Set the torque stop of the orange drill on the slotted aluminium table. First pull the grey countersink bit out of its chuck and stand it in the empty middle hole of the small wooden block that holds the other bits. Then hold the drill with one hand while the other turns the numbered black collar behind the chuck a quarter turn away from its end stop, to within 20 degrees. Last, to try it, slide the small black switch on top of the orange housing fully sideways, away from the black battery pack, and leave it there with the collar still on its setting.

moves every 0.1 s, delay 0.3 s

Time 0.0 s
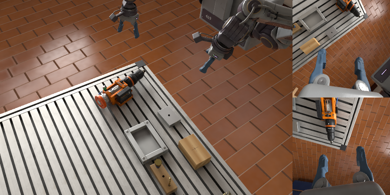C550 R481705510493599488414500551072e516631565 L552679437471592525536487592072e626635427

hold
B501495498
B503483493
B506467486
B508453480
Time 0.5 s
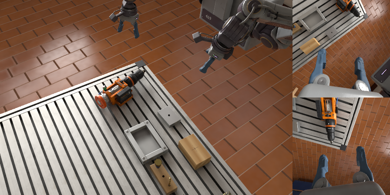C550 R481705510493599488414500551072e516631565 L552679437471592525536487592072e626635427

B509447477
B508450479
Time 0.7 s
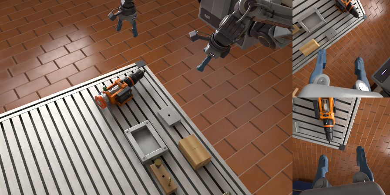C550 R478705514493599488414500552072e515631567 L548679440471592525538487592072e624635428

B507460483
B504476489
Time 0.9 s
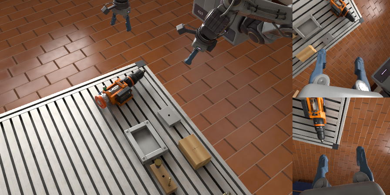C550 R470705526493599488416500555072e509631576 L538679450472592526540487590072e614635434

hold
hold
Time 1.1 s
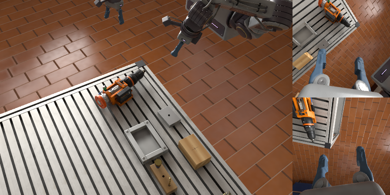C550 R463705538492599489418500557072e503631587 L528679460473592527543487589072e603635442

hold
hold
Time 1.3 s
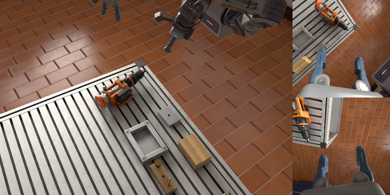C550 R459705543492599489419500558072e500631594 L523679464473592527544487589072e597635447

hold
hold
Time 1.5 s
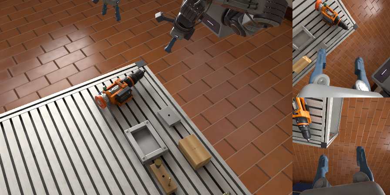C550 R461705542493599489419501558072e500631594 L524679463473592527544487589072e597635447

R500503495498501500460 L498506504498505501462
R500506489496502499460 L495514509494512502500
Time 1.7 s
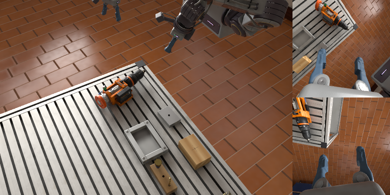C550 R461705542492599489419500558072e500631593 L524679463473592527544487589072e598635446

R501513478493503498460 L491528518489523504500
R501519468490504498500 L488539525485532506500
R501525459487506497460 L486547530483539506500
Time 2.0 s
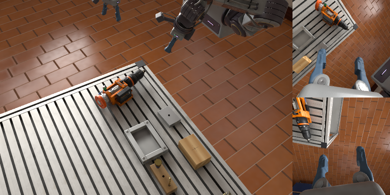C550 R460705542492599488419501558072e500631593 L524679463473592527545487588072e597635446

R501528453484507496467 L484551532482543506500
R501529450483507496500 L484553533481544505500
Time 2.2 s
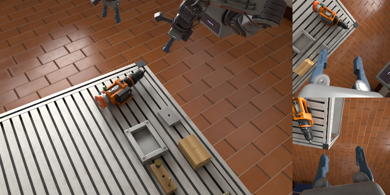C550 R460707539493599485420503559065e498633593 L523683465474593525555493583062e596635446

R501529449482507495500 L484553534482545505500
R501530449482507495500 L484553534482546503500
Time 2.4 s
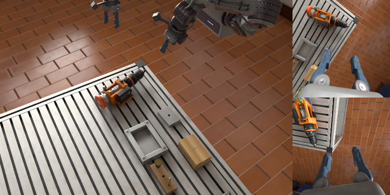C550 R461711532494598479422508562048e495636591 L521691470476595521571502570044e592635447

R501530449482507494500 L484553534483546502500
R501530448482507494500 L483553534483546501500
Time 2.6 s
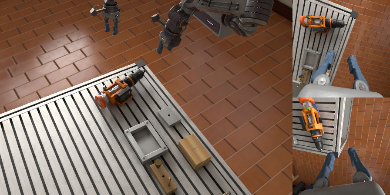C550 R461716524495596471424516564030e492641589 L518700476478596516586511549034e585635449

R501529448483507494500 L483553534484547500500
R501529449483507494500 L483553534484547499500
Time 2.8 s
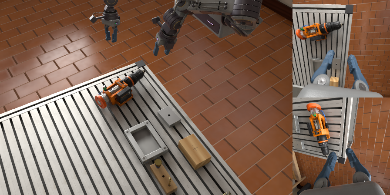C550 R461721516497592462428524565024e488646586 L515709481480597511596517523034e577634452

R501529450484506494500 L484553534485546498500
R501527455487505495500 L484553534487540497500
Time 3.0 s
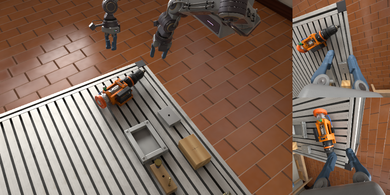C550 R461726507499588453431533565024e486652583 L512718487482598507598518496034e568635458

R501524460490503496500 L484551533489533497500
R501518469493502498500 L486542528493521499500
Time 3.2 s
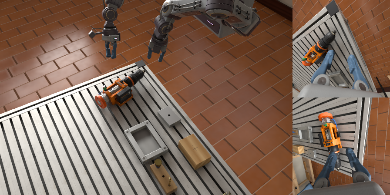C550 R461731498500584445435541564024e484659578 L509726493484599502593516468034e559638465

R501513478 L490531521496512500500
R500507488 L494517512
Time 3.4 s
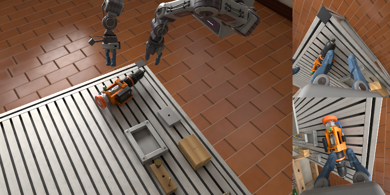C550 R461736490501579439439549562024e483665574 L507735498486599498582510444034e551642473

R500503494 L497508505
hold
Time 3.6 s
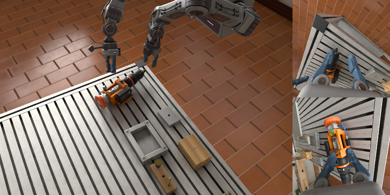C550 R461739484502577436440552561024e483670570 L504744504487599494573505432034e545647481

hold
hold
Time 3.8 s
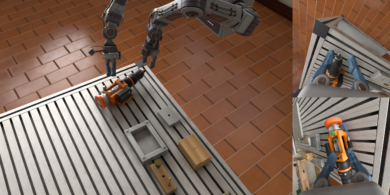C550 R461741482502576435440553560024e484672568 L503747506487599494570505429034e543650484

hold
hold
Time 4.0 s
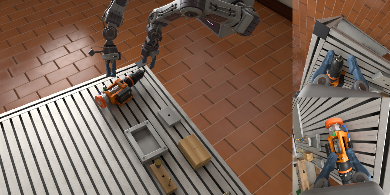C550 R461741481501575434440553560024e484673567 L503748507486599494570505429034e542650484

L500500499
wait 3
R499502498 L500501499502500499477
R498505495 L498501498503500497500
R496509489 L496503496505500495500
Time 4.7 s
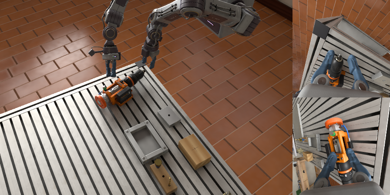C550 R461741481501575434440553560024e484673567 L503748506486599494570505429034e542650484

R495513484 L495505494508500492500
R495516482 L493507493509500491500
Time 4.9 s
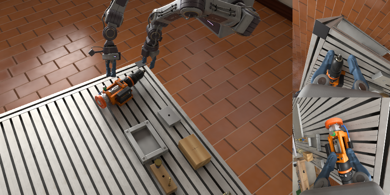C550 R461741481501575434440553560024e484673567 L503748506487599494570505429034e542650483

R496517482 L493507492509501491500
R497515484 L494507494507501493500
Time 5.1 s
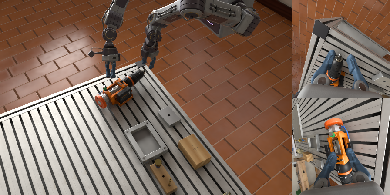C550 R460743480501575434441553560024e485674565 L502748506489599496570505429026e542651482

R498513487500501501500 L496507495505501495500
R499509491 L497506497503500498500
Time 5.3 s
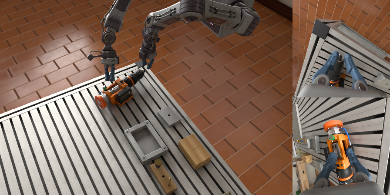C550 R459745477502575434441553560024e486678562 L501749505494600502571505429011e542653480

R500506494 L498504499
hold
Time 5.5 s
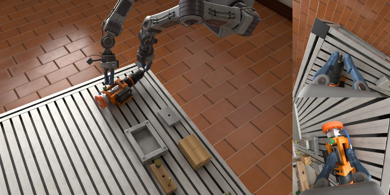C550 R459748474502575434440553560024e488681558 L500751504499600506570505429011e541656479

hold
L500501500
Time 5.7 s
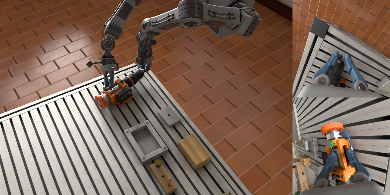C550 R459750472501576434441553560024e490684555 L500752503502600508570505429011e541657479

hold
hold
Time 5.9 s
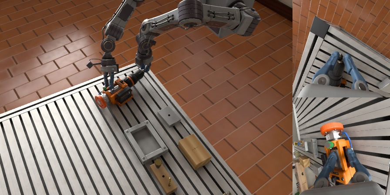C550 R459750471501576434441553561024e491684554 L499752503501600509570505429011e541657478

hold
R500500500500500500476
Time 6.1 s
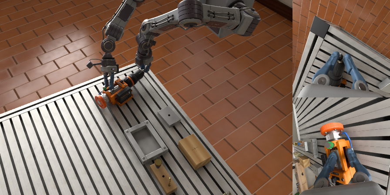C550 R459751471500576434441553561024e491685554 L499752503501600509570505429011e541658478

hold
hold
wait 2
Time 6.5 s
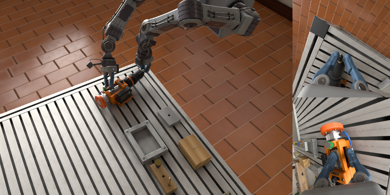C550 R459751471500575434441553561024e491684554 L499753503501600509570505429011e540658478

R500500500
hold
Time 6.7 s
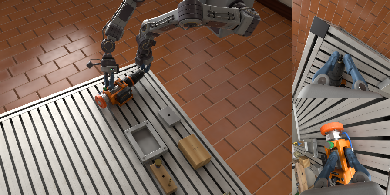C550 R459751471500576434441553561016e491685554 L499753503501600509570505429011e540658478

hold
hold
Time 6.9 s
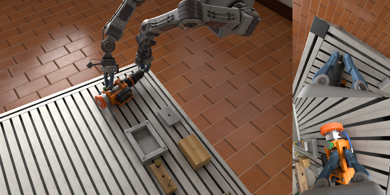C550 R459751471500576434441553561014e491685554 L499753503501600509570505429011e540658478

hold
R500501500 L500501500
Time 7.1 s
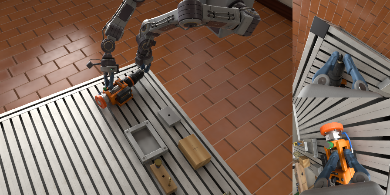C550 R459751471500576434440553560013e491685554 L499753503501600509570505429011e540658478

R500503500 L500503500
R500504500 L500505500
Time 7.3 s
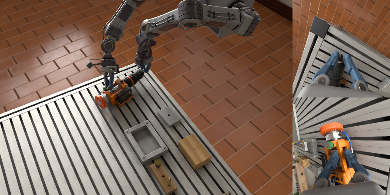C550 R459751471500576435440553560013e491685554 L499753503501600509570505429011e540658478

R500505500 L500507500
R500506500 L500506500
hold
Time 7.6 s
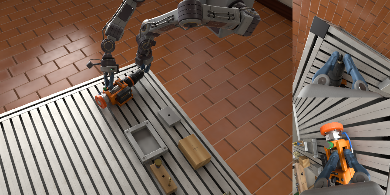C550 R459751471500576435440553560013e491685554 L499753503501600509570505429011e540658478

L501504500500500500497
L501503500500500500508
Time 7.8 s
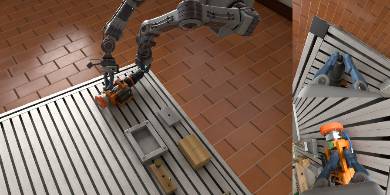C550 R459751471500576434440553560013e491685554 L499754503501600509570505429011e540658479

hold
hold
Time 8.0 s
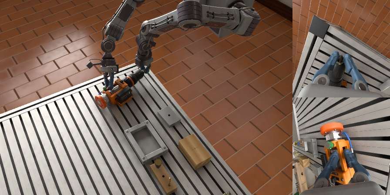C550 R459751471500575434440553560013e491685554 L499754503501600509570506429012e540659479

hold
hold
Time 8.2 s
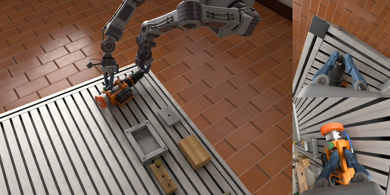C550 R459751471501575434440553560013e491685554 L499754503501600509570506429012e540659479

L501503500500500499490
hold
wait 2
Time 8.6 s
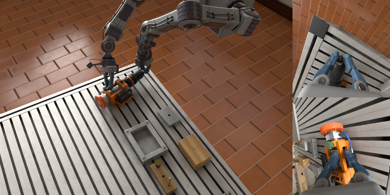C550 R459751471501575434440553560013e491685554 L499754503501600509570506429012e540659479

hold
hold
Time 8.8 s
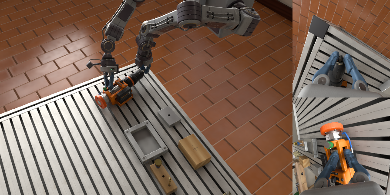C550 R459751471501575434440553560013e491685554 L499754503501600509570505429012e540659479

R500507500 L502504500
R500509500 L503506502
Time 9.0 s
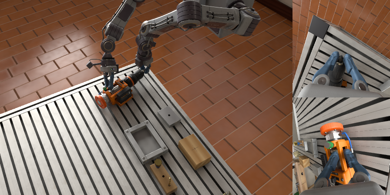C550 R459751471501575434440553560013e491685554 L499754503501600509570505429012e540659479

R500510500 L505508504
L508509507
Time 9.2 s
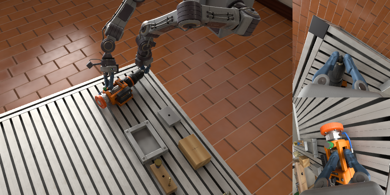C550 R459751471501575434440553560013e491685554 L499754503501600509570505429012e540659479

L510509509
hold
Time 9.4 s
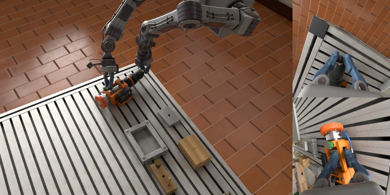C550 R459751471501575434440553560013e491685554 L499754503501600509570505429011e540659479

hold
hold
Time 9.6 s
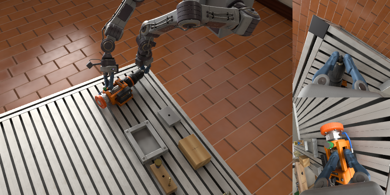C550 R459751471501575434440553560013e491685555 L499754503500600508570505429011e540659479

hold
hold
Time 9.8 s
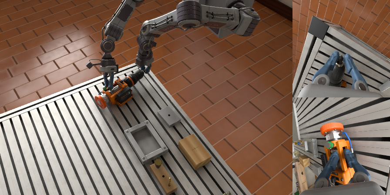C550 R458751471501575434440553560013e490685555 L500755503500600508571506429011e540659479

L505507504
L503507501
R500507501 L502506501
R501506501 L502504501
R501505501
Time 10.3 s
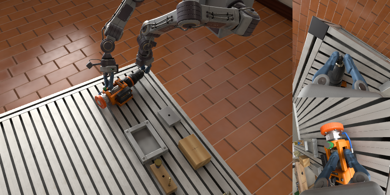C550 R458751471501575434440553560013e490685555 L500755503500600508570506429011e540659479

R501505501501501499500
hold
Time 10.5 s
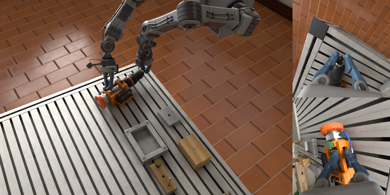C550 R458751471501575434440553560013e491685555 L500755504501600508570505429011e540659479

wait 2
R501503501 L502500501500500500515
R501501501 L502496501500500500509
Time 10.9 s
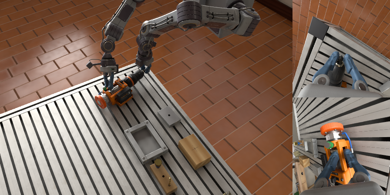C550 R458751471501575434440553560013e491685555 L500755504501600509570505429011e540659479

R501500501 L502496501499499504500
L500497500497498510500
L499501500494496519500e504494493
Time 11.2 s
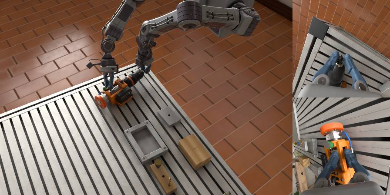C550 R458751471501575434440553560013e491685554 L500755504501600509570505429012e540659479

L499503500491494527500
L498504500489493533500
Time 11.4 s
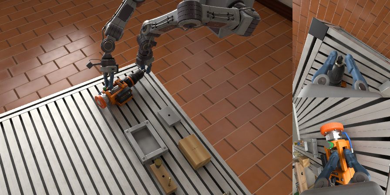C550 R458751471501576435440553560013e491685554 L500754504500600508570506429021e540658479

L498504500488493536500
L498503500490494533500e492510517
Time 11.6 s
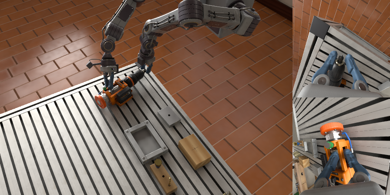C550 R458751471500576435440552561013e491685554 L500754504491599505571510430021e541657477

L498502500492495529500e491518511
L498501499495496520500e493519502
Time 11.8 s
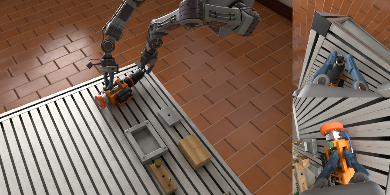C550 R458751471500576435440552561013e491685554 L500755503474596499571519432021e541656477

L498501499497498511500
hold
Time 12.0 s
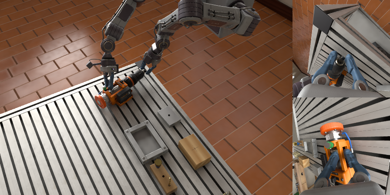C550 R458751471500576435440552561013e491685554 L499755503455589491569528434021e540657480

L499501499499500502500
Le500503498
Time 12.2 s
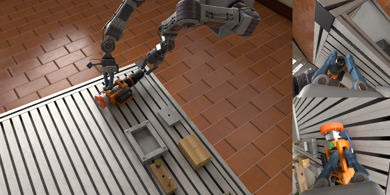C550 R458751471500576435440552561013e491685554 L499755503443581487566536434021e539660481

hold
hold
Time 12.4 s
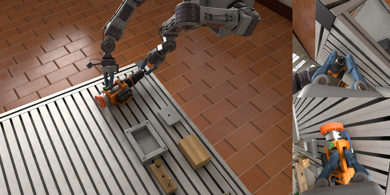C550 R458751471500576435440552561013e491685554 L498755503441579486565537434021e539661481

hold
hold
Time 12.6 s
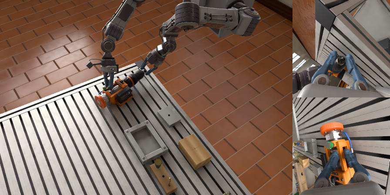C550 R458751471500576435440552561013e491685554 L498755503440579486565538434021e539662481

hold
L501500500500500500480
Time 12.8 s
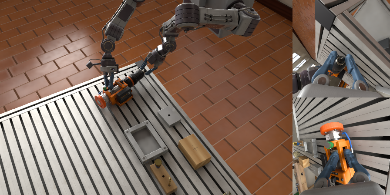C550 R458751471500576435440552561013e491685554 L498755503440579486565538434021e539662480

hold
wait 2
R500500500
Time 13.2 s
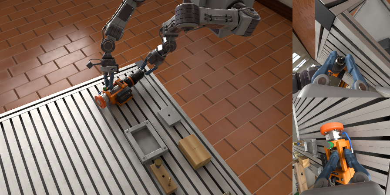C550 R458751471501576435440552561013e491685554 L498755503440579486565538434020e539662480

hold
hold
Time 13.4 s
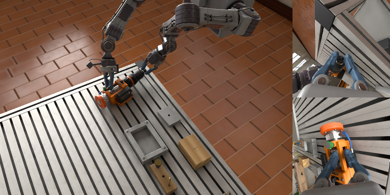C550 R459751471501576435440552561013e491685554 L499755503440579486565538434013e539662480

hold
hold
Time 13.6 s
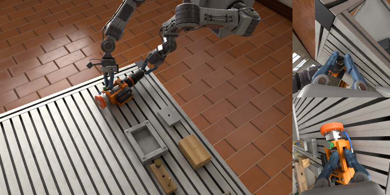C550 R459751471501576435440552561013e491685554 L499755503440579486565538434013e539662480

L503500503
L505499506
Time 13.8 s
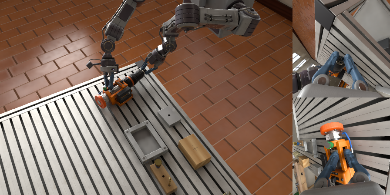C550 R459751471501576435440552561013e491685554 L499755503440579486565538434012e539662480

L509499509e498503504
L511499511e497507505
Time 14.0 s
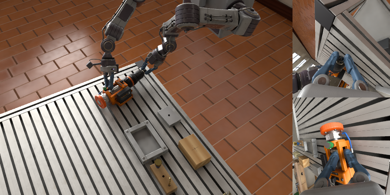C550 R459751471501576435440552561013e491685554 L499755503440579486565538434012e539662480

L512500512
L512500512
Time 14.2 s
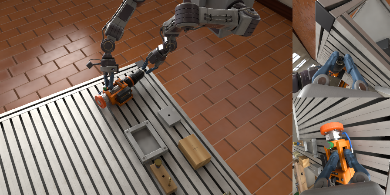C550 R459751471501576435440552561013e491685554 L500755504440579486565538434012e539662481

L511500511
L510500509500499500500
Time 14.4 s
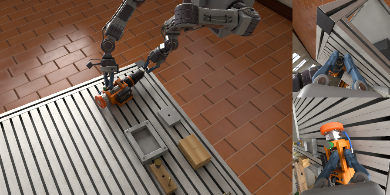C550 R459751471501576435440552561013e491685554 L502755506440579486565538434012e538663481

L508495505501498500500
L508489498503495501500
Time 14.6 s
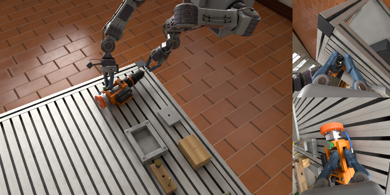C550 R459751471501576435440552561013e491685554 L504755508440579486565538434012e538664482

L509478488506489503500
L509471477509483505500
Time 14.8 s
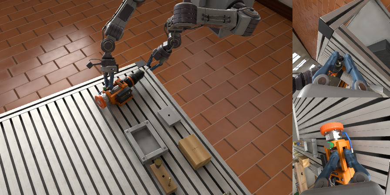C550 R459751471501576435440552561013e491685554 L505755509440579486565538434012e537664484

L507467464513477507500
L503468452517472509500
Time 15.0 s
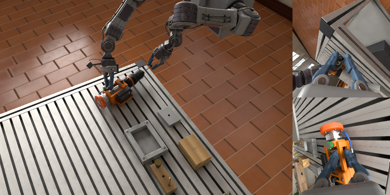C550 R459751471501576435440552561013e491685554 L507753509440579485567540437012e538663484

L499470443519468511500
L497471438521466512500
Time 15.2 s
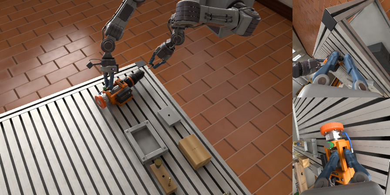C550 R459751471501576435440552561013e491685554 L508748505439578484572545447012e539660482

L497473436521465513500
L498474436522466514500e550495442
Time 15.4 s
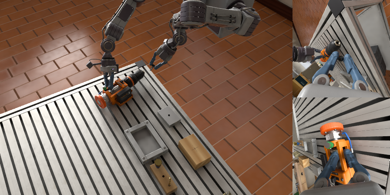C550 R459751471501576435440552561013e491685554 L509742497438576482577553464012e542656475

L502479435522466515500e555503444
L507486434522467516500
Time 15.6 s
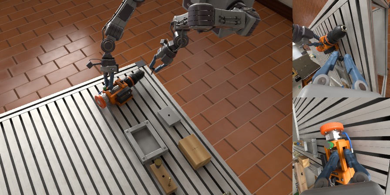C550 R459751472501576435440552561013e491684554 L508737486437575478578562487012e548652465

L512493432522467516500
L515498432522468517500
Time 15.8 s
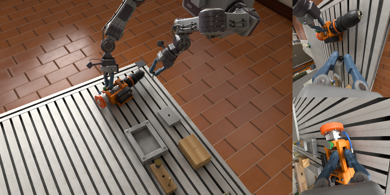C550 R458751472501576435440552561013e491684554 L508733476436573475573568510012e556651456

L517501431523468517500
L519502431523469518500
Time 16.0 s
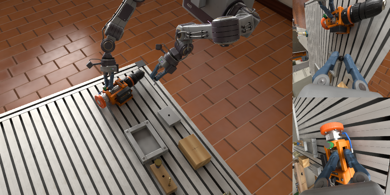C550 R458751472501576435440552561013e491684554 L509731464435570472562571533012e566652446

L519502431523469519500
L519502431523469520500
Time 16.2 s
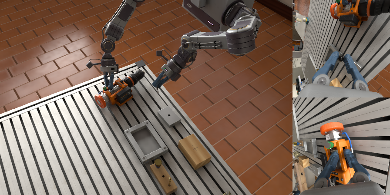C550 R458751472501576435440552561013e491684554 L511730453434568469547570553012e577656438

L519502431523470521500
L519503431523471521500
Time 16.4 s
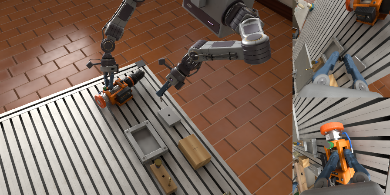C550 R458751472501576435440552561013e491684554 L514731441433566466529566570012e590661432

L518503432523472521500
L516503431522473521500
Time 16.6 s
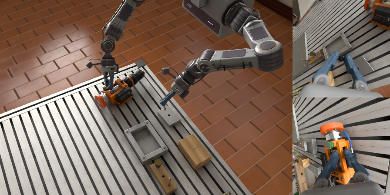C550 R458751472501576435440552561013e491684554 L517731430432563462508557582012e602667430

L511506431520477519500
L506510431517481516500
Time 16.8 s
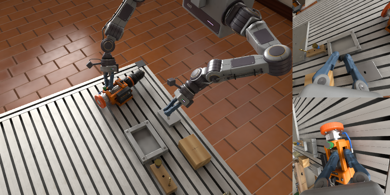C550 R458751472501576435440552561013e491684554 L520732418432561459488545588012e611672430

L499514431513485513500
L495516432510488511500
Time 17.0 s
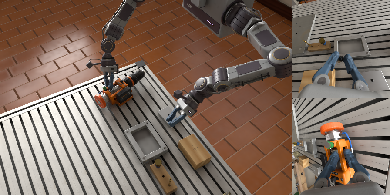C550 R458751472501576435440552561013e491684554 L522732407431558457469530590012e616675431

L491517434509490509500
L488518438508491508500
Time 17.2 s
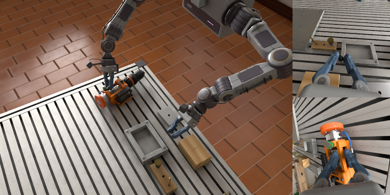C550 R458751472501576435440552561013e491684554 L523735395431556455457518588012e616676431

L484517449506493506500
L480517462503496504500
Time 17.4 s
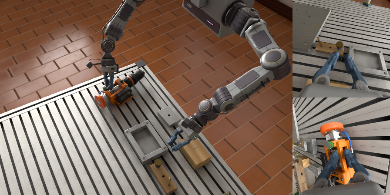C550 R458751472501576435440552561013e491684554 L522738383431555453450510586012e611676430

L480513476501498502500
L482510487
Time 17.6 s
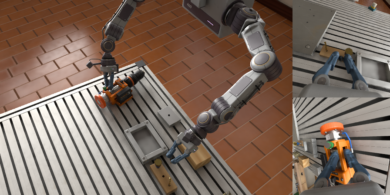C550 R458751472501576435440552561013e491684554 L521741372431554453445503584012e603677429

L488506495
hold
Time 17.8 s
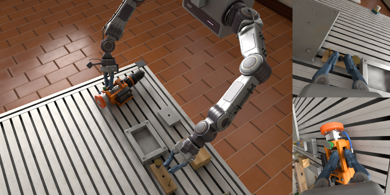C550 R458751472501576435440552561013e491684554 L518743366431554452443500582012e595681429

L496501500
hold
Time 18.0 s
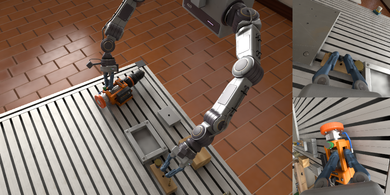C550 R458751472501576435440552561013e491684554 L515745364431553452443500582012e589685430

hold
hold
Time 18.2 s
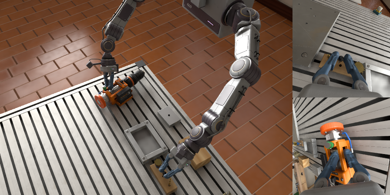C550 R458751472501576435440552561013e491684554 L514745364431553451443500582012e587686431

hold
L500501501
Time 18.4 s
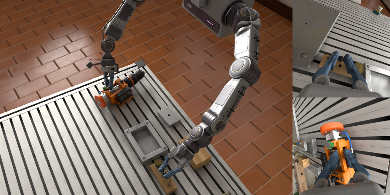C550 R458751472501576435440552561013e491684554 L514745364431553452443500582012e587686431

L500502503
L501503505499500499500
L501505507
L501506506499500499500
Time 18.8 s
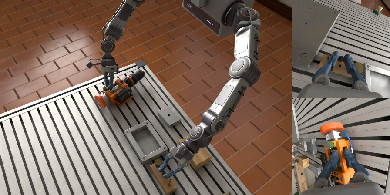C550 R458751472501576435440552561013e491684554 L514746364431553452443500582012e587686431

L501507505499500499500
L500508503
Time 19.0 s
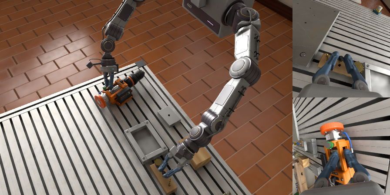C550 R458751472501576435440552561013e491684554 L514746365431553452443500582012e587686431

L500507501
L500506500
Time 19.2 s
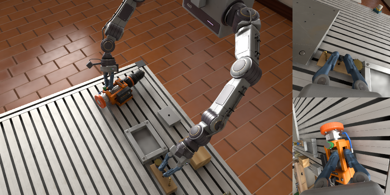C550 R458751472501576435440552561013e491684554 L514747366431554451443501582012e588686431

L500504500
L500502500
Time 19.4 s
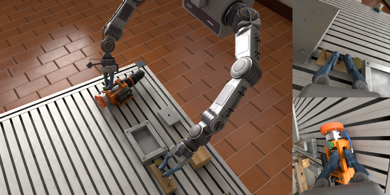C550 R458751472501576435440552561013e491684554 L514748367431554451443502582012e588686431

hold
hold
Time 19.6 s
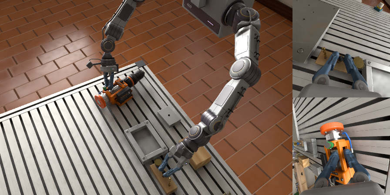C550 R458751472501576435440552561013e491684554 L514750367432554451443502582012e588687431

L500503500
L500506500
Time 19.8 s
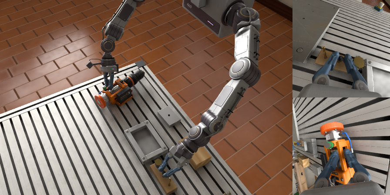C550 R458751472501576435440552561013e491684554 L514750367431554451443502582012e587687431

L500509500
L500510500
hold
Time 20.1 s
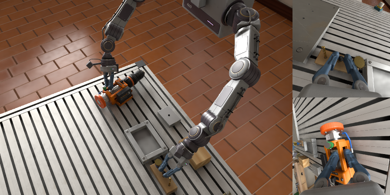C550 R458751472501576435440552561013e491684554 L514751367431554451443502582012e587687431

L500504499
hold
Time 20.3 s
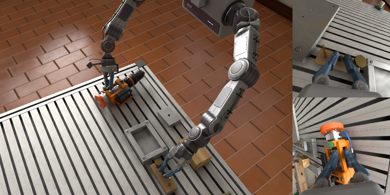C550 R458751472501576435440552561013e491684554 L514752367431554451443502582012e587688431

hold
hold
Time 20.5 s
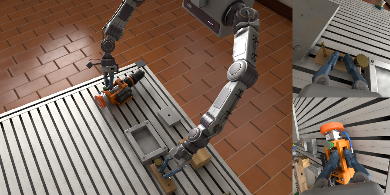C550 R458751472501576435440552561013e491684554 L514753367431554451443502582012e586690432

L501500500500500500514
L501500500500500500509
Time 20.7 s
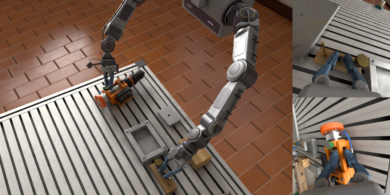C550 R458751472501576435440552561013e491684554 L514754367431554451443502582012e586690432

hold
L500499499
hold
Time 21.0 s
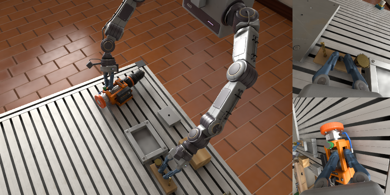C550 R458751472501576435440552561013e491684554 L514754367431554451443502582013e586690432

hold
L501498501
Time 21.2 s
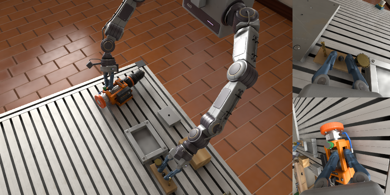C550 R458751472501576435440552561013e491684554 L514754367431554451443502582021e586690432

L506495504
L511490507
L517482510
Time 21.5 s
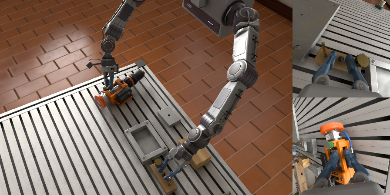C550 R458751472501576435440552561013e491684554 L514754367431554451443502582021e586690432

L520475513
L519475513
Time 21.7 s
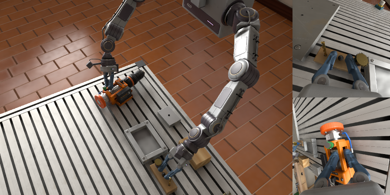C550 R458751472501576435440552561013e491684554 L515753368432554451443502582021e587689431

L514480511
L507488507
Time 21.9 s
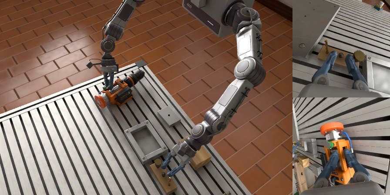C550 R458751472501576435440552561013e491684554 L518750369432554450443503582021e591686430

L503494503
hold
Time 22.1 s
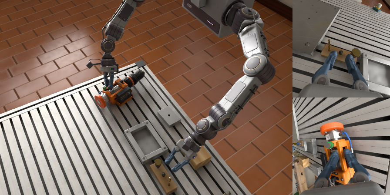C550 R458751472501576435440552561013e491684554 L522745372432554450443503582021e598681429

hold
hold
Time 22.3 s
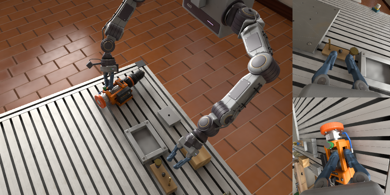C550 R458751472501576435440552561013e491684554 L523744373432554451443502582021e601680429

hold
L497496508501500501540
L494491519503499503540
L487483536506499506540
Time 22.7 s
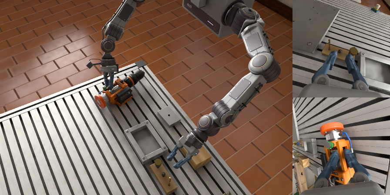C550 R458751472501576435440552561013e491684554 L523743373431554451443502582021e602679429

L481477552509498508539
L479477565511498510500
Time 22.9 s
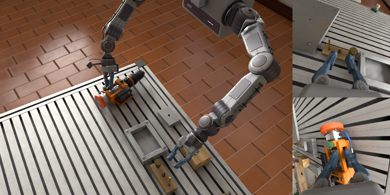C550 R458751472501576435440552561013e491684554 L523743373431554451443502582021e602679429

L479480573512498510500
L482488577512498510500
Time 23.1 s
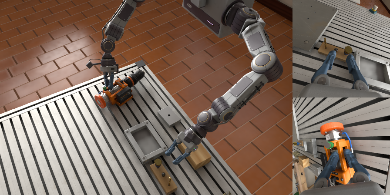C550 R458751472501576435440552561013e491684554 L521741378430553452442498582031e605678429

L484495580512498509500
L486500582512498509500e491505498
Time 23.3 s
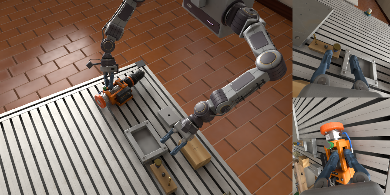C550 R458751472501576435440552561013e491685554 L518737389428552454441490580048e608677430

L487503584512498509500
L487504584512498508500
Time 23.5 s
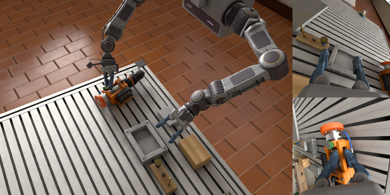C550 R458751472501576435440552561013e491685554 L515734401426551456441481579063e609676430

L488504584512498508500
L487504583512498508500
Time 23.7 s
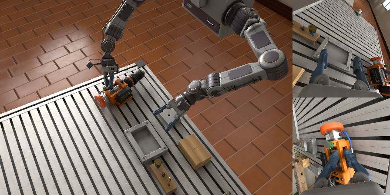C550 R458751472501576435440552561013e491685554 L513734415424550459441473576063e608677430

L488504583512498508500
L488504583512499508500
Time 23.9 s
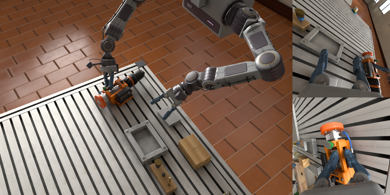C550 R458751472501576435440552561013e491685554 L511734429422549461441465573063e605678429

L488504583512499508500
L488505583512499507500
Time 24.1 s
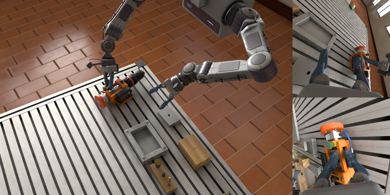C550 R458751472501576435440552561013e491685554 L508735443420548463442458570063e597678429

L487506579512498506500
L485510568510498505500
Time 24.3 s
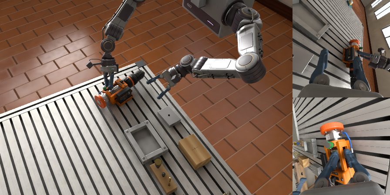C550 R458751472501576435440552561013e491685554 L506736457419547466444450566063e587680430

L480516552508499505500
L474524529505500503500
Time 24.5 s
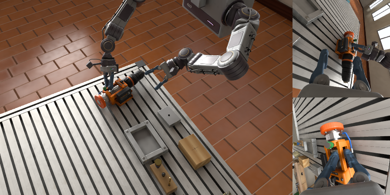C550 R458751472501576435440552561013e491685554 L504736471417545468446443562063e572680436

L468530509
L468531496
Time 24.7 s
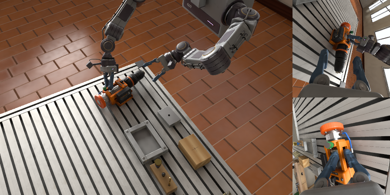C550 R458751471501576435440552561013e491685554 L502738484416545470447438557063e560682443

L470529490
L475523489e507522502
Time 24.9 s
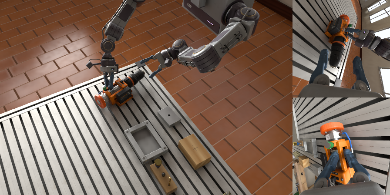C550 R458751471501576435440552561013e491685554 L498741491415544471448434554063e554687449

L480518491
L485511493
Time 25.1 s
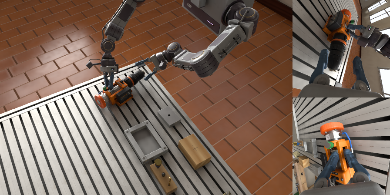C550 R458751471501576435440552561013e491685554 L492747491415544471448434554063e555695450

L490507495
L495504496
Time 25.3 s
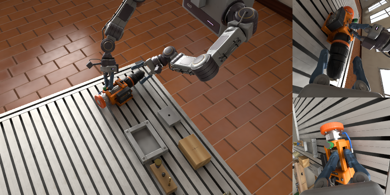C550 R458751471501576435440552561013e491684554 L488751489415544471448434554063e557700450

hold
hold
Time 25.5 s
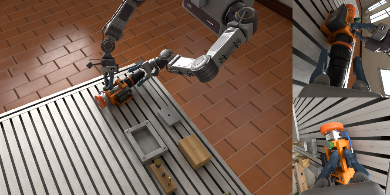C550 R458751471501576435440552561013e491684554 L485753488415544472448434554063e557701451

hold
L500500499500500500460
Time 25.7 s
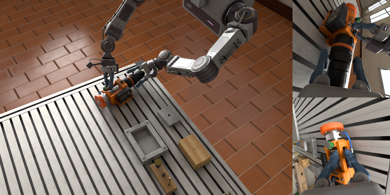C550 R458751471501576435440552561013e491684554 L484754488415544472448434554063e557702451

L500500499500500500460
L500500500500500500460
L500500500500500500460
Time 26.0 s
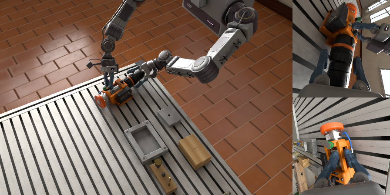C550 R458751471501576435440552561013e491684554 L484754488415544472448434554063e557702451

L500500500500500500460
L500500500501500500490
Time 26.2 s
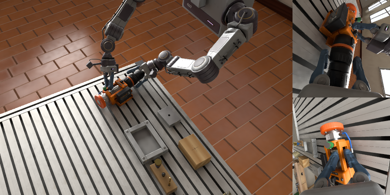C550 R458751471501576435440552561013e491684554 L484754487415544472448434554059e557702451

L500500500500500500490
L500500500500500500490
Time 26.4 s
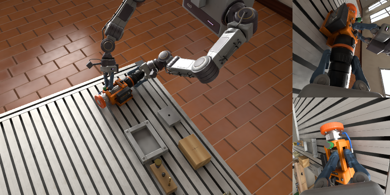C550 R458751472501576435440552561013e491684554 L484754487415544472448434554051e557702451

hold
hold
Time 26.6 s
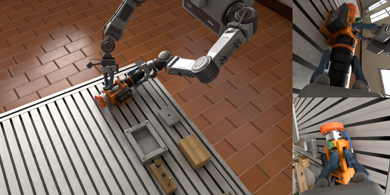C550 R458751471501576435440552561013e491684554 L484754487415544472448434554050e557702451

L500499500499500499500
L500499500496500497500
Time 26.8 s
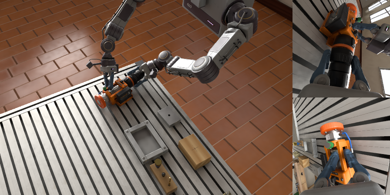C550 R458751471501576435440552561013e491684554 L484754487415544472448434554050e558702451

L500499500493500494500
L500500501490500490500
L500499501487500487500
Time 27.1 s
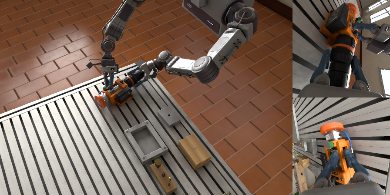C550 R458751471501576435440552561013e491684554 L484754487415544472448434554050e558702451

L500499501485500485500
L500499500484500485500
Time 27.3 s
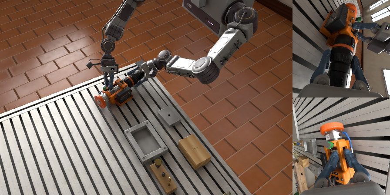C550 R458751471501576435440552561013e491685554 L484754487416546470446437556050e558703451

L500499500484500485500
L500499500484500484500
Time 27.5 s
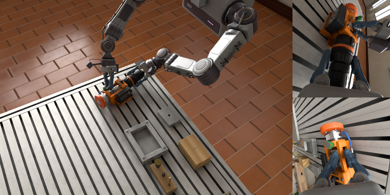C550 R458751472501576435440552561013e491684554 L484754487420549467442445560050e559706452

L500499500484500484500
L500499500485500484500
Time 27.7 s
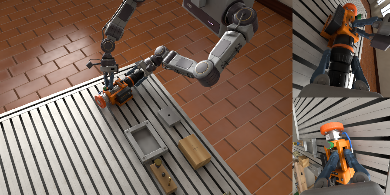C550 R458751472501576435440552561013e491684554 L484754487424553462437457565050e560710453

L500499500485500484500
L500499501484500485500
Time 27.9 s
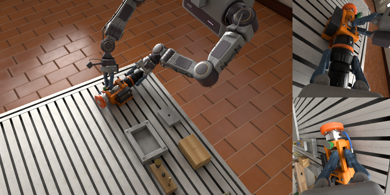C550 R458751472501576435440552561013e491684554 L484754487429556457434469568050e560713456

L500499501484500485500
L500499501484500485500
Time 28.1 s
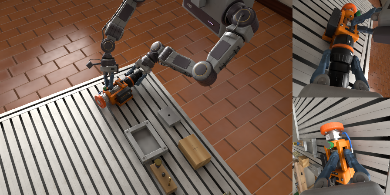C550 R458751472501576435440552561013e491684554 L484754487434558451432482571050e559716459

L500499501484500485500
L500499501484500484500
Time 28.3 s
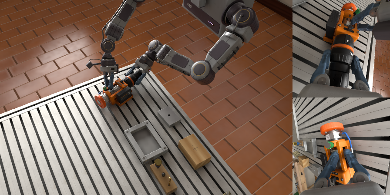C550 R458751472501576435440552561013e491684554 L484754487440559446431495572050e558718463

L500499501484500484500
L499499501484501484500
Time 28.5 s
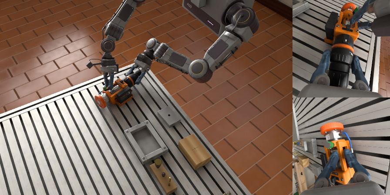C550 R458751472501576435440552560013e491684554 L484754487445559441431507572050e557718466

L499499501484501485500
L499499501484501485500
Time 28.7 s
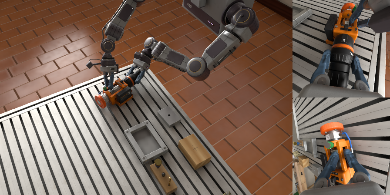C550 R458751472501576435440552560013e491684554 L484754487450558435432520570050e555718469

L499499501485501485500
L499499501485501486500
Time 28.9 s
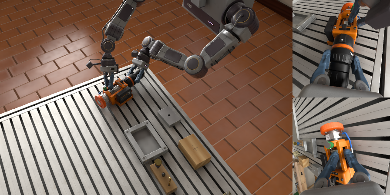C550 R458751472501576435440552560013e491684554 L484754487456556430434533568050e553718473

L499499501488501488500
L499499501491501492500
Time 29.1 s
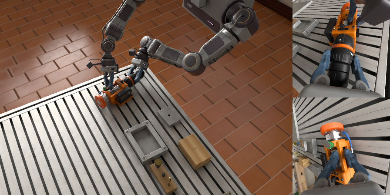C550 R458751471501576435440552560013e491684554 L484754487460552425438545564050e551718476

hold
L499499501498501498500
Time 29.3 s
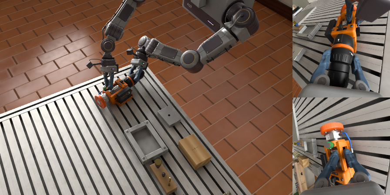C550 R458751471501576435440552560013e491684554 L484754487465549420442556559050e549717480

hold
hold
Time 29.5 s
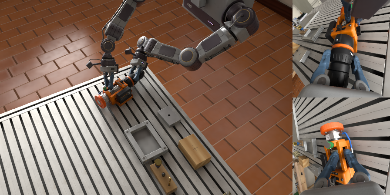C550 R458751471501576435440552560013e491684554 L484754487468546417446563556050e548717482

hold
L499499501500501500515
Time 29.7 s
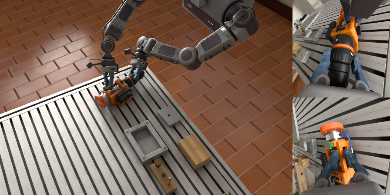C550 R458751471501576435440552560013e491684554 L484754487468545416446564555050e548716483

L499499501500501500511
hold
hold
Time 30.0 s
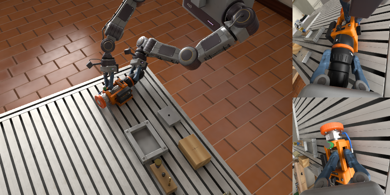C550 R458751471501576435440552560013e491684554 L484754487468545416447565555050e548716483

L500500500500500500500
hold
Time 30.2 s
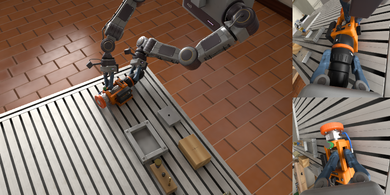C550 R458751471501576435440552560013e491684554 L484754487468545416447565555052e548716483

L500500500
hold
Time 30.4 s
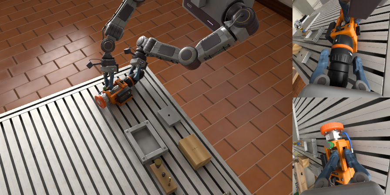C550 R458751471501576435440552560013e491684554 L484754487468545417447565555061e548716483

L499498501502500502500
L499495502506500506500
L498491503511500511500
L497486503515500516500
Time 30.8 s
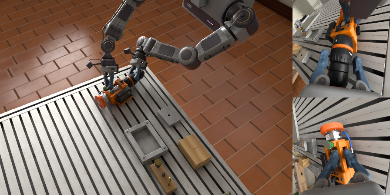C550 R458751471501576435440552560013e491684554 L484754487468545416447565555061e548716483

L497483501519500520500
L497480497521500523500
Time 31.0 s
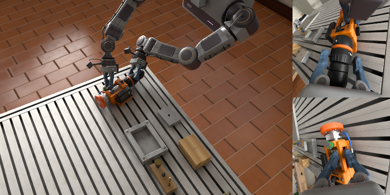C550 R458751471501576435440552560013e491684554 L484753488467546418446562556061e548716482

L498479493523500524500
L498479489523500524500
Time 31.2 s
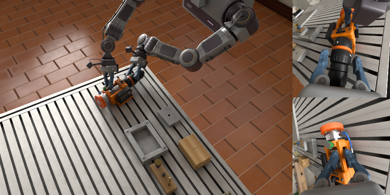C550 R458751471501576435440552561013e491684554 L483752488463550421441553561061e549717479

L499481485523501520500
L499485480520503513500
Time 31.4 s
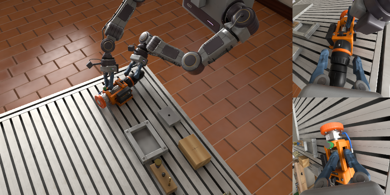C550 R458751472501576435440552561013e491684554 L483748488457554428435537567061e551717474

L500490473516506505500
L499495465511509497500
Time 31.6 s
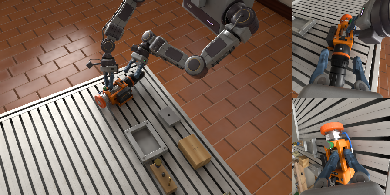C550 R458751472501576435440552561013e491684554 L482745487449557436431518570061e554717468

L500500460507512491500
L500504458505513489500
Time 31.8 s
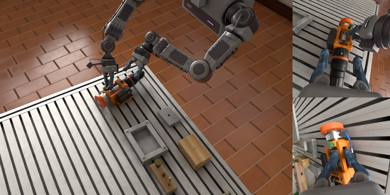C550 R458751472501576435440552561013e491684554 L482742484443560444431502572061e558718463

L500507464503511490500e512520518
L498510474502508492500e503510512
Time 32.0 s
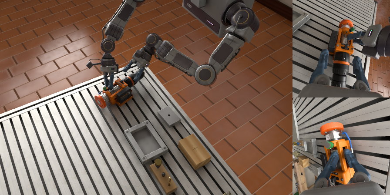C550 R458751472501576435440552561013e491684554 L482740479441564451434496575061e564722461

L495510486501505495500
L494508496
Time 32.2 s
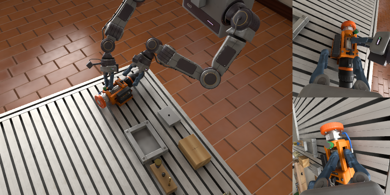C550 R458751472501576435440552561013e491684554 L482741472441569458440498580061e568727464

L492504503
L492501506
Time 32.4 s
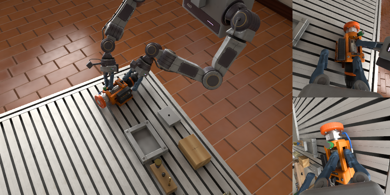C550 R458751472501576435440552561013e491684554 L481742467443573462445500583061e569729466

L493500507
L495500505
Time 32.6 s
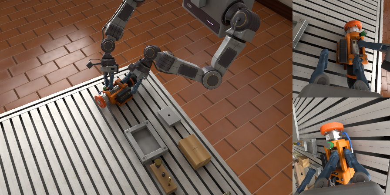C550 R458751472501576435440552561013e491684554 L480744465444574464447500584061e569729467

L497500504
hold
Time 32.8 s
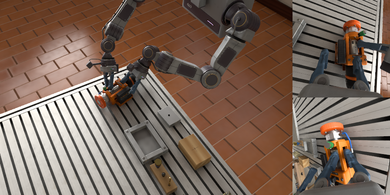C550 R458751472501576435440552561013e491684554 L479744466444574464447500585061e568728467

hold
hold
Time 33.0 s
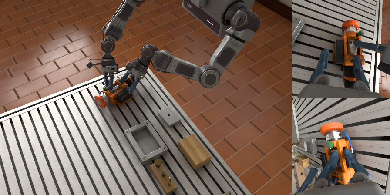C550 R458751472501576435440552561013e491684554 L478744468444574464447500585061e567728467

hold
hold
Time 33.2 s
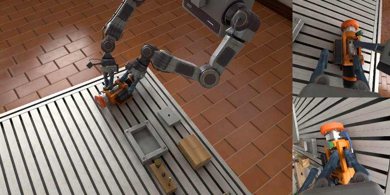C550 R458751472501576435440552561013e491684554 L478744468444574464446500584061e566728467

hold
hold
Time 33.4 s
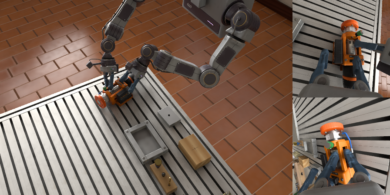C550 R458751472501576435440552561013e491684554 L478744468444574464446500584061e566728467

hold
hold
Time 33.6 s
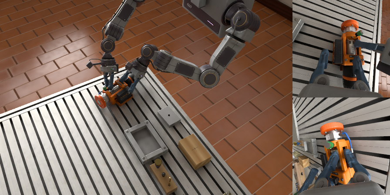C550 R458751472501576435440552561013e491684554 L478744468444574464446500584061e566728467

hold
hold
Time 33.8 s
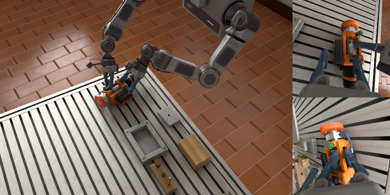C550 R458751472501576435440552561013e491684554 L478744468444574464446500584061e566728467

hold
hold
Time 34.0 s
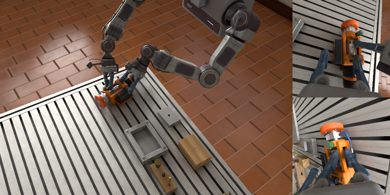C550 R458751472501576435440552561013e491684554 L478744468444574464446500584061e566728467

hold
hold
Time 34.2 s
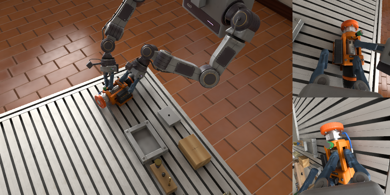C550 R458751472501576435440552561013e491684554 L478744468444574464446500584061e566728467

hold
hold
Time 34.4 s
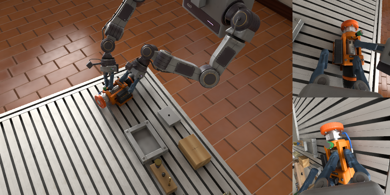C550 R458751472501576435440552561013e491684554 L478744468444574464446500584061e566728467

hold
hold
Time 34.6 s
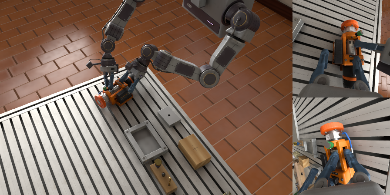C550 R458751472501576435440552561013e491684554 L478744468444574464446500584061e566728467

hold
hold
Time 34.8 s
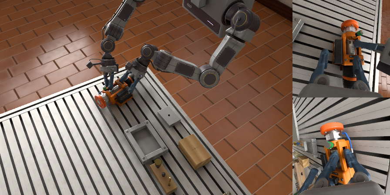C550 R458751472501576435440552561013e491684554 L478744468444574464446500584061e566728467

hold
hold
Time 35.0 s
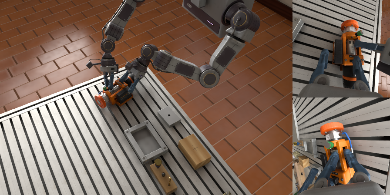C550 R458751472501576435440552561013e491684554 L478744468444574464446500584061e566728467

hold
hold
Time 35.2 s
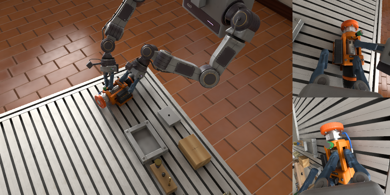C550 R458751472501576435440552561013e491684554 L478744468444574464446500584061e566728467

hold
R500500499500500500515
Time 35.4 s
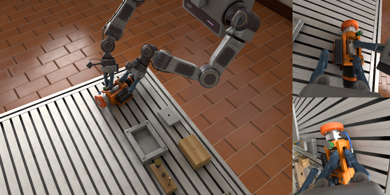C550 R458751472501576435440552561013e491684554 L478744468444574464446500584061e566728467

R500500499500500500511
hold
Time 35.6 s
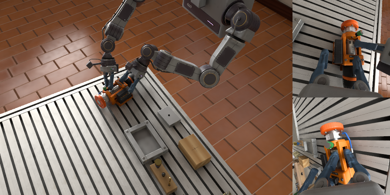C550 R458751472501576435440552561013e491684554 L478744468444574464446500584061e566728467

hold
hold
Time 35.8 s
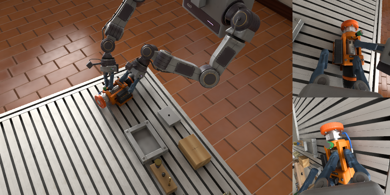C550 R458751472501576435440552561013e491684554 L478744468444574464446500584061e566728467

hold
hold
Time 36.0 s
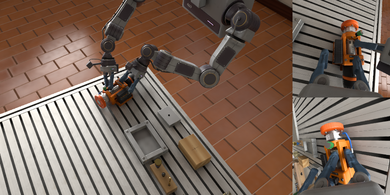C550 R458751471501576435440552561017e491684554 L478744468444574464446500584061e566728467

hold
hold
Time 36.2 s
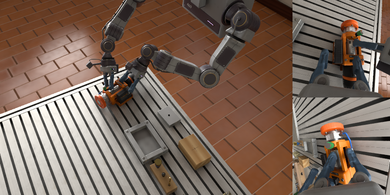C550 R458751471501576435440552561024e491685554 L478744468444574464446500584061e566728467

R500498503 L501498499
R500494506 L504494497
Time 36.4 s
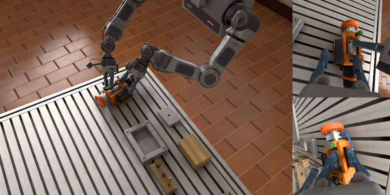C550 R458751471501576435440552561024e491685554 L478744468444574464446500584061e566728467

R500485513 L509484494
R499476520 L515473491
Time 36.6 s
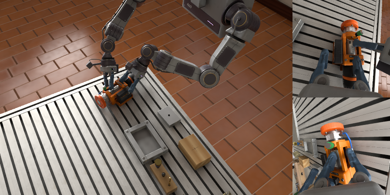C550 R458751471501576435440552561024e491685554 L478744468444574464446500584061e566728467

R499467529 L520463489
R499460535500500499500 L524458490
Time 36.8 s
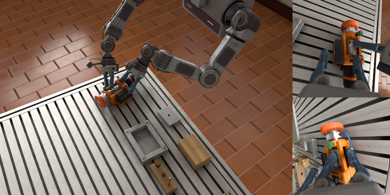C550 R459750472501576435440552561024e490684555 L478743468444574464447500584061e567728467

R500461533 L522461491
R500469527 L517469493
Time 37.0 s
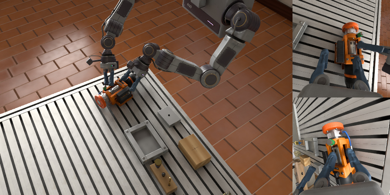C550 R459747475500576435440552561024e488680559 L480739466443574464447500585061e568730469

R500480517 L510480496
R500490509
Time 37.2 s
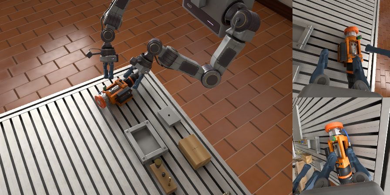C550 R458740480500576435440552561024e485673566 L484732464443574464447500585061e569731471

L502496499
L501499499
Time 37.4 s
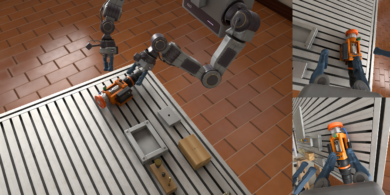C550 R458734485500576435441553561024e483668572 L487726463443574465447500585061e569731470

hold
hold
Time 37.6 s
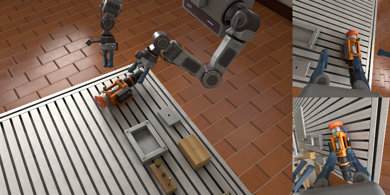C550 R458732487501576435441553561024e483666574 L488724463443574464447500585061e569730469

hold
hold
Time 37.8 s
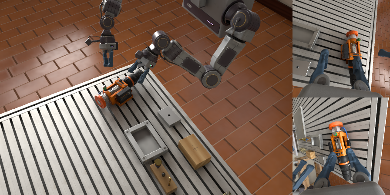C550 R458732488501576435441553561024e483666574 L488724462444574464447500585061e569730469

hold
hold
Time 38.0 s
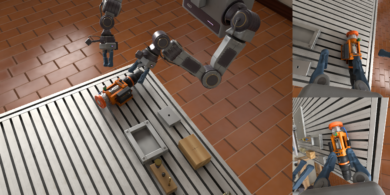C550 R458732488501576435441553561024e483666574 L489724462444574464447500585061e569730469

hold
hold
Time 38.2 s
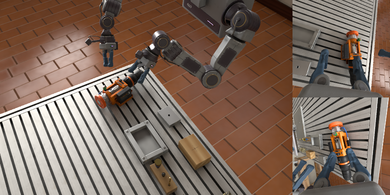C550 R458732488501576435441553561024e483666574 L489724462444574464447500585061e569730469

hold
hold
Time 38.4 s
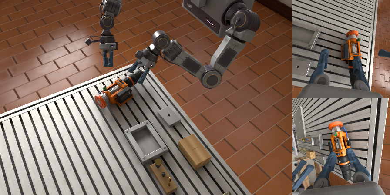C550 R458732488501576435441553561024e483666574 L489724462444574464447500585061e569730469

hold
hold
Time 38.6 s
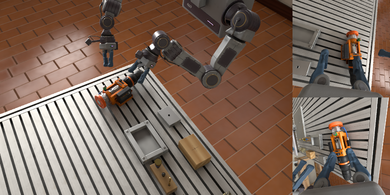C550 R458732488501576435441553561024e483666574 L489724462444574464447500585061e569730469

hold
hold
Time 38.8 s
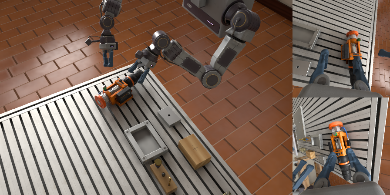C550 R458732488501576435441553561024e483666574 L489724462444574464447500585061e569730469

hold
hold
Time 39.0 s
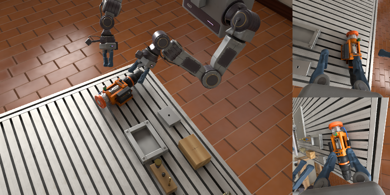C550 R458732488501576435441553561024e483666574 L489724462444574464447500585061e569730469

hold
hold
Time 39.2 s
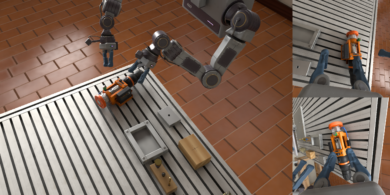C550 R458732488501576435441553561024e483666574 L489724462444574464447500585061e569730469

hold
hold
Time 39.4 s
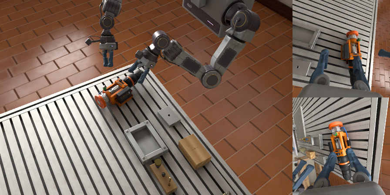C550 R458732488501576435441553561024e483666574 L489724462444574464447500585061e569730469

hold
hold
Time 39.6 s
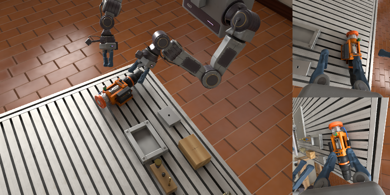C550 R458732488501576435441553561024e483666574 L489724462444574464447500585061e569730469

hold
hold
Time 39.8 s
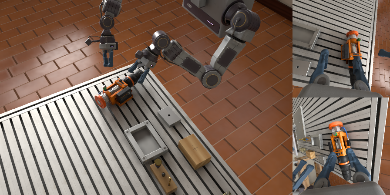C550 R458732488501576435441553561024e483666574 L489724462444574464447500585061e569730469

hold
hold
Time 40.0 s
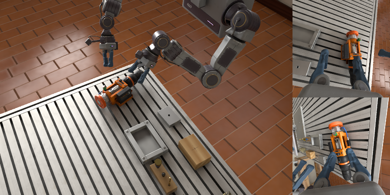C550 R458732488501576435441553561024e483666574 L489724462444574464447500585061e569730469

done
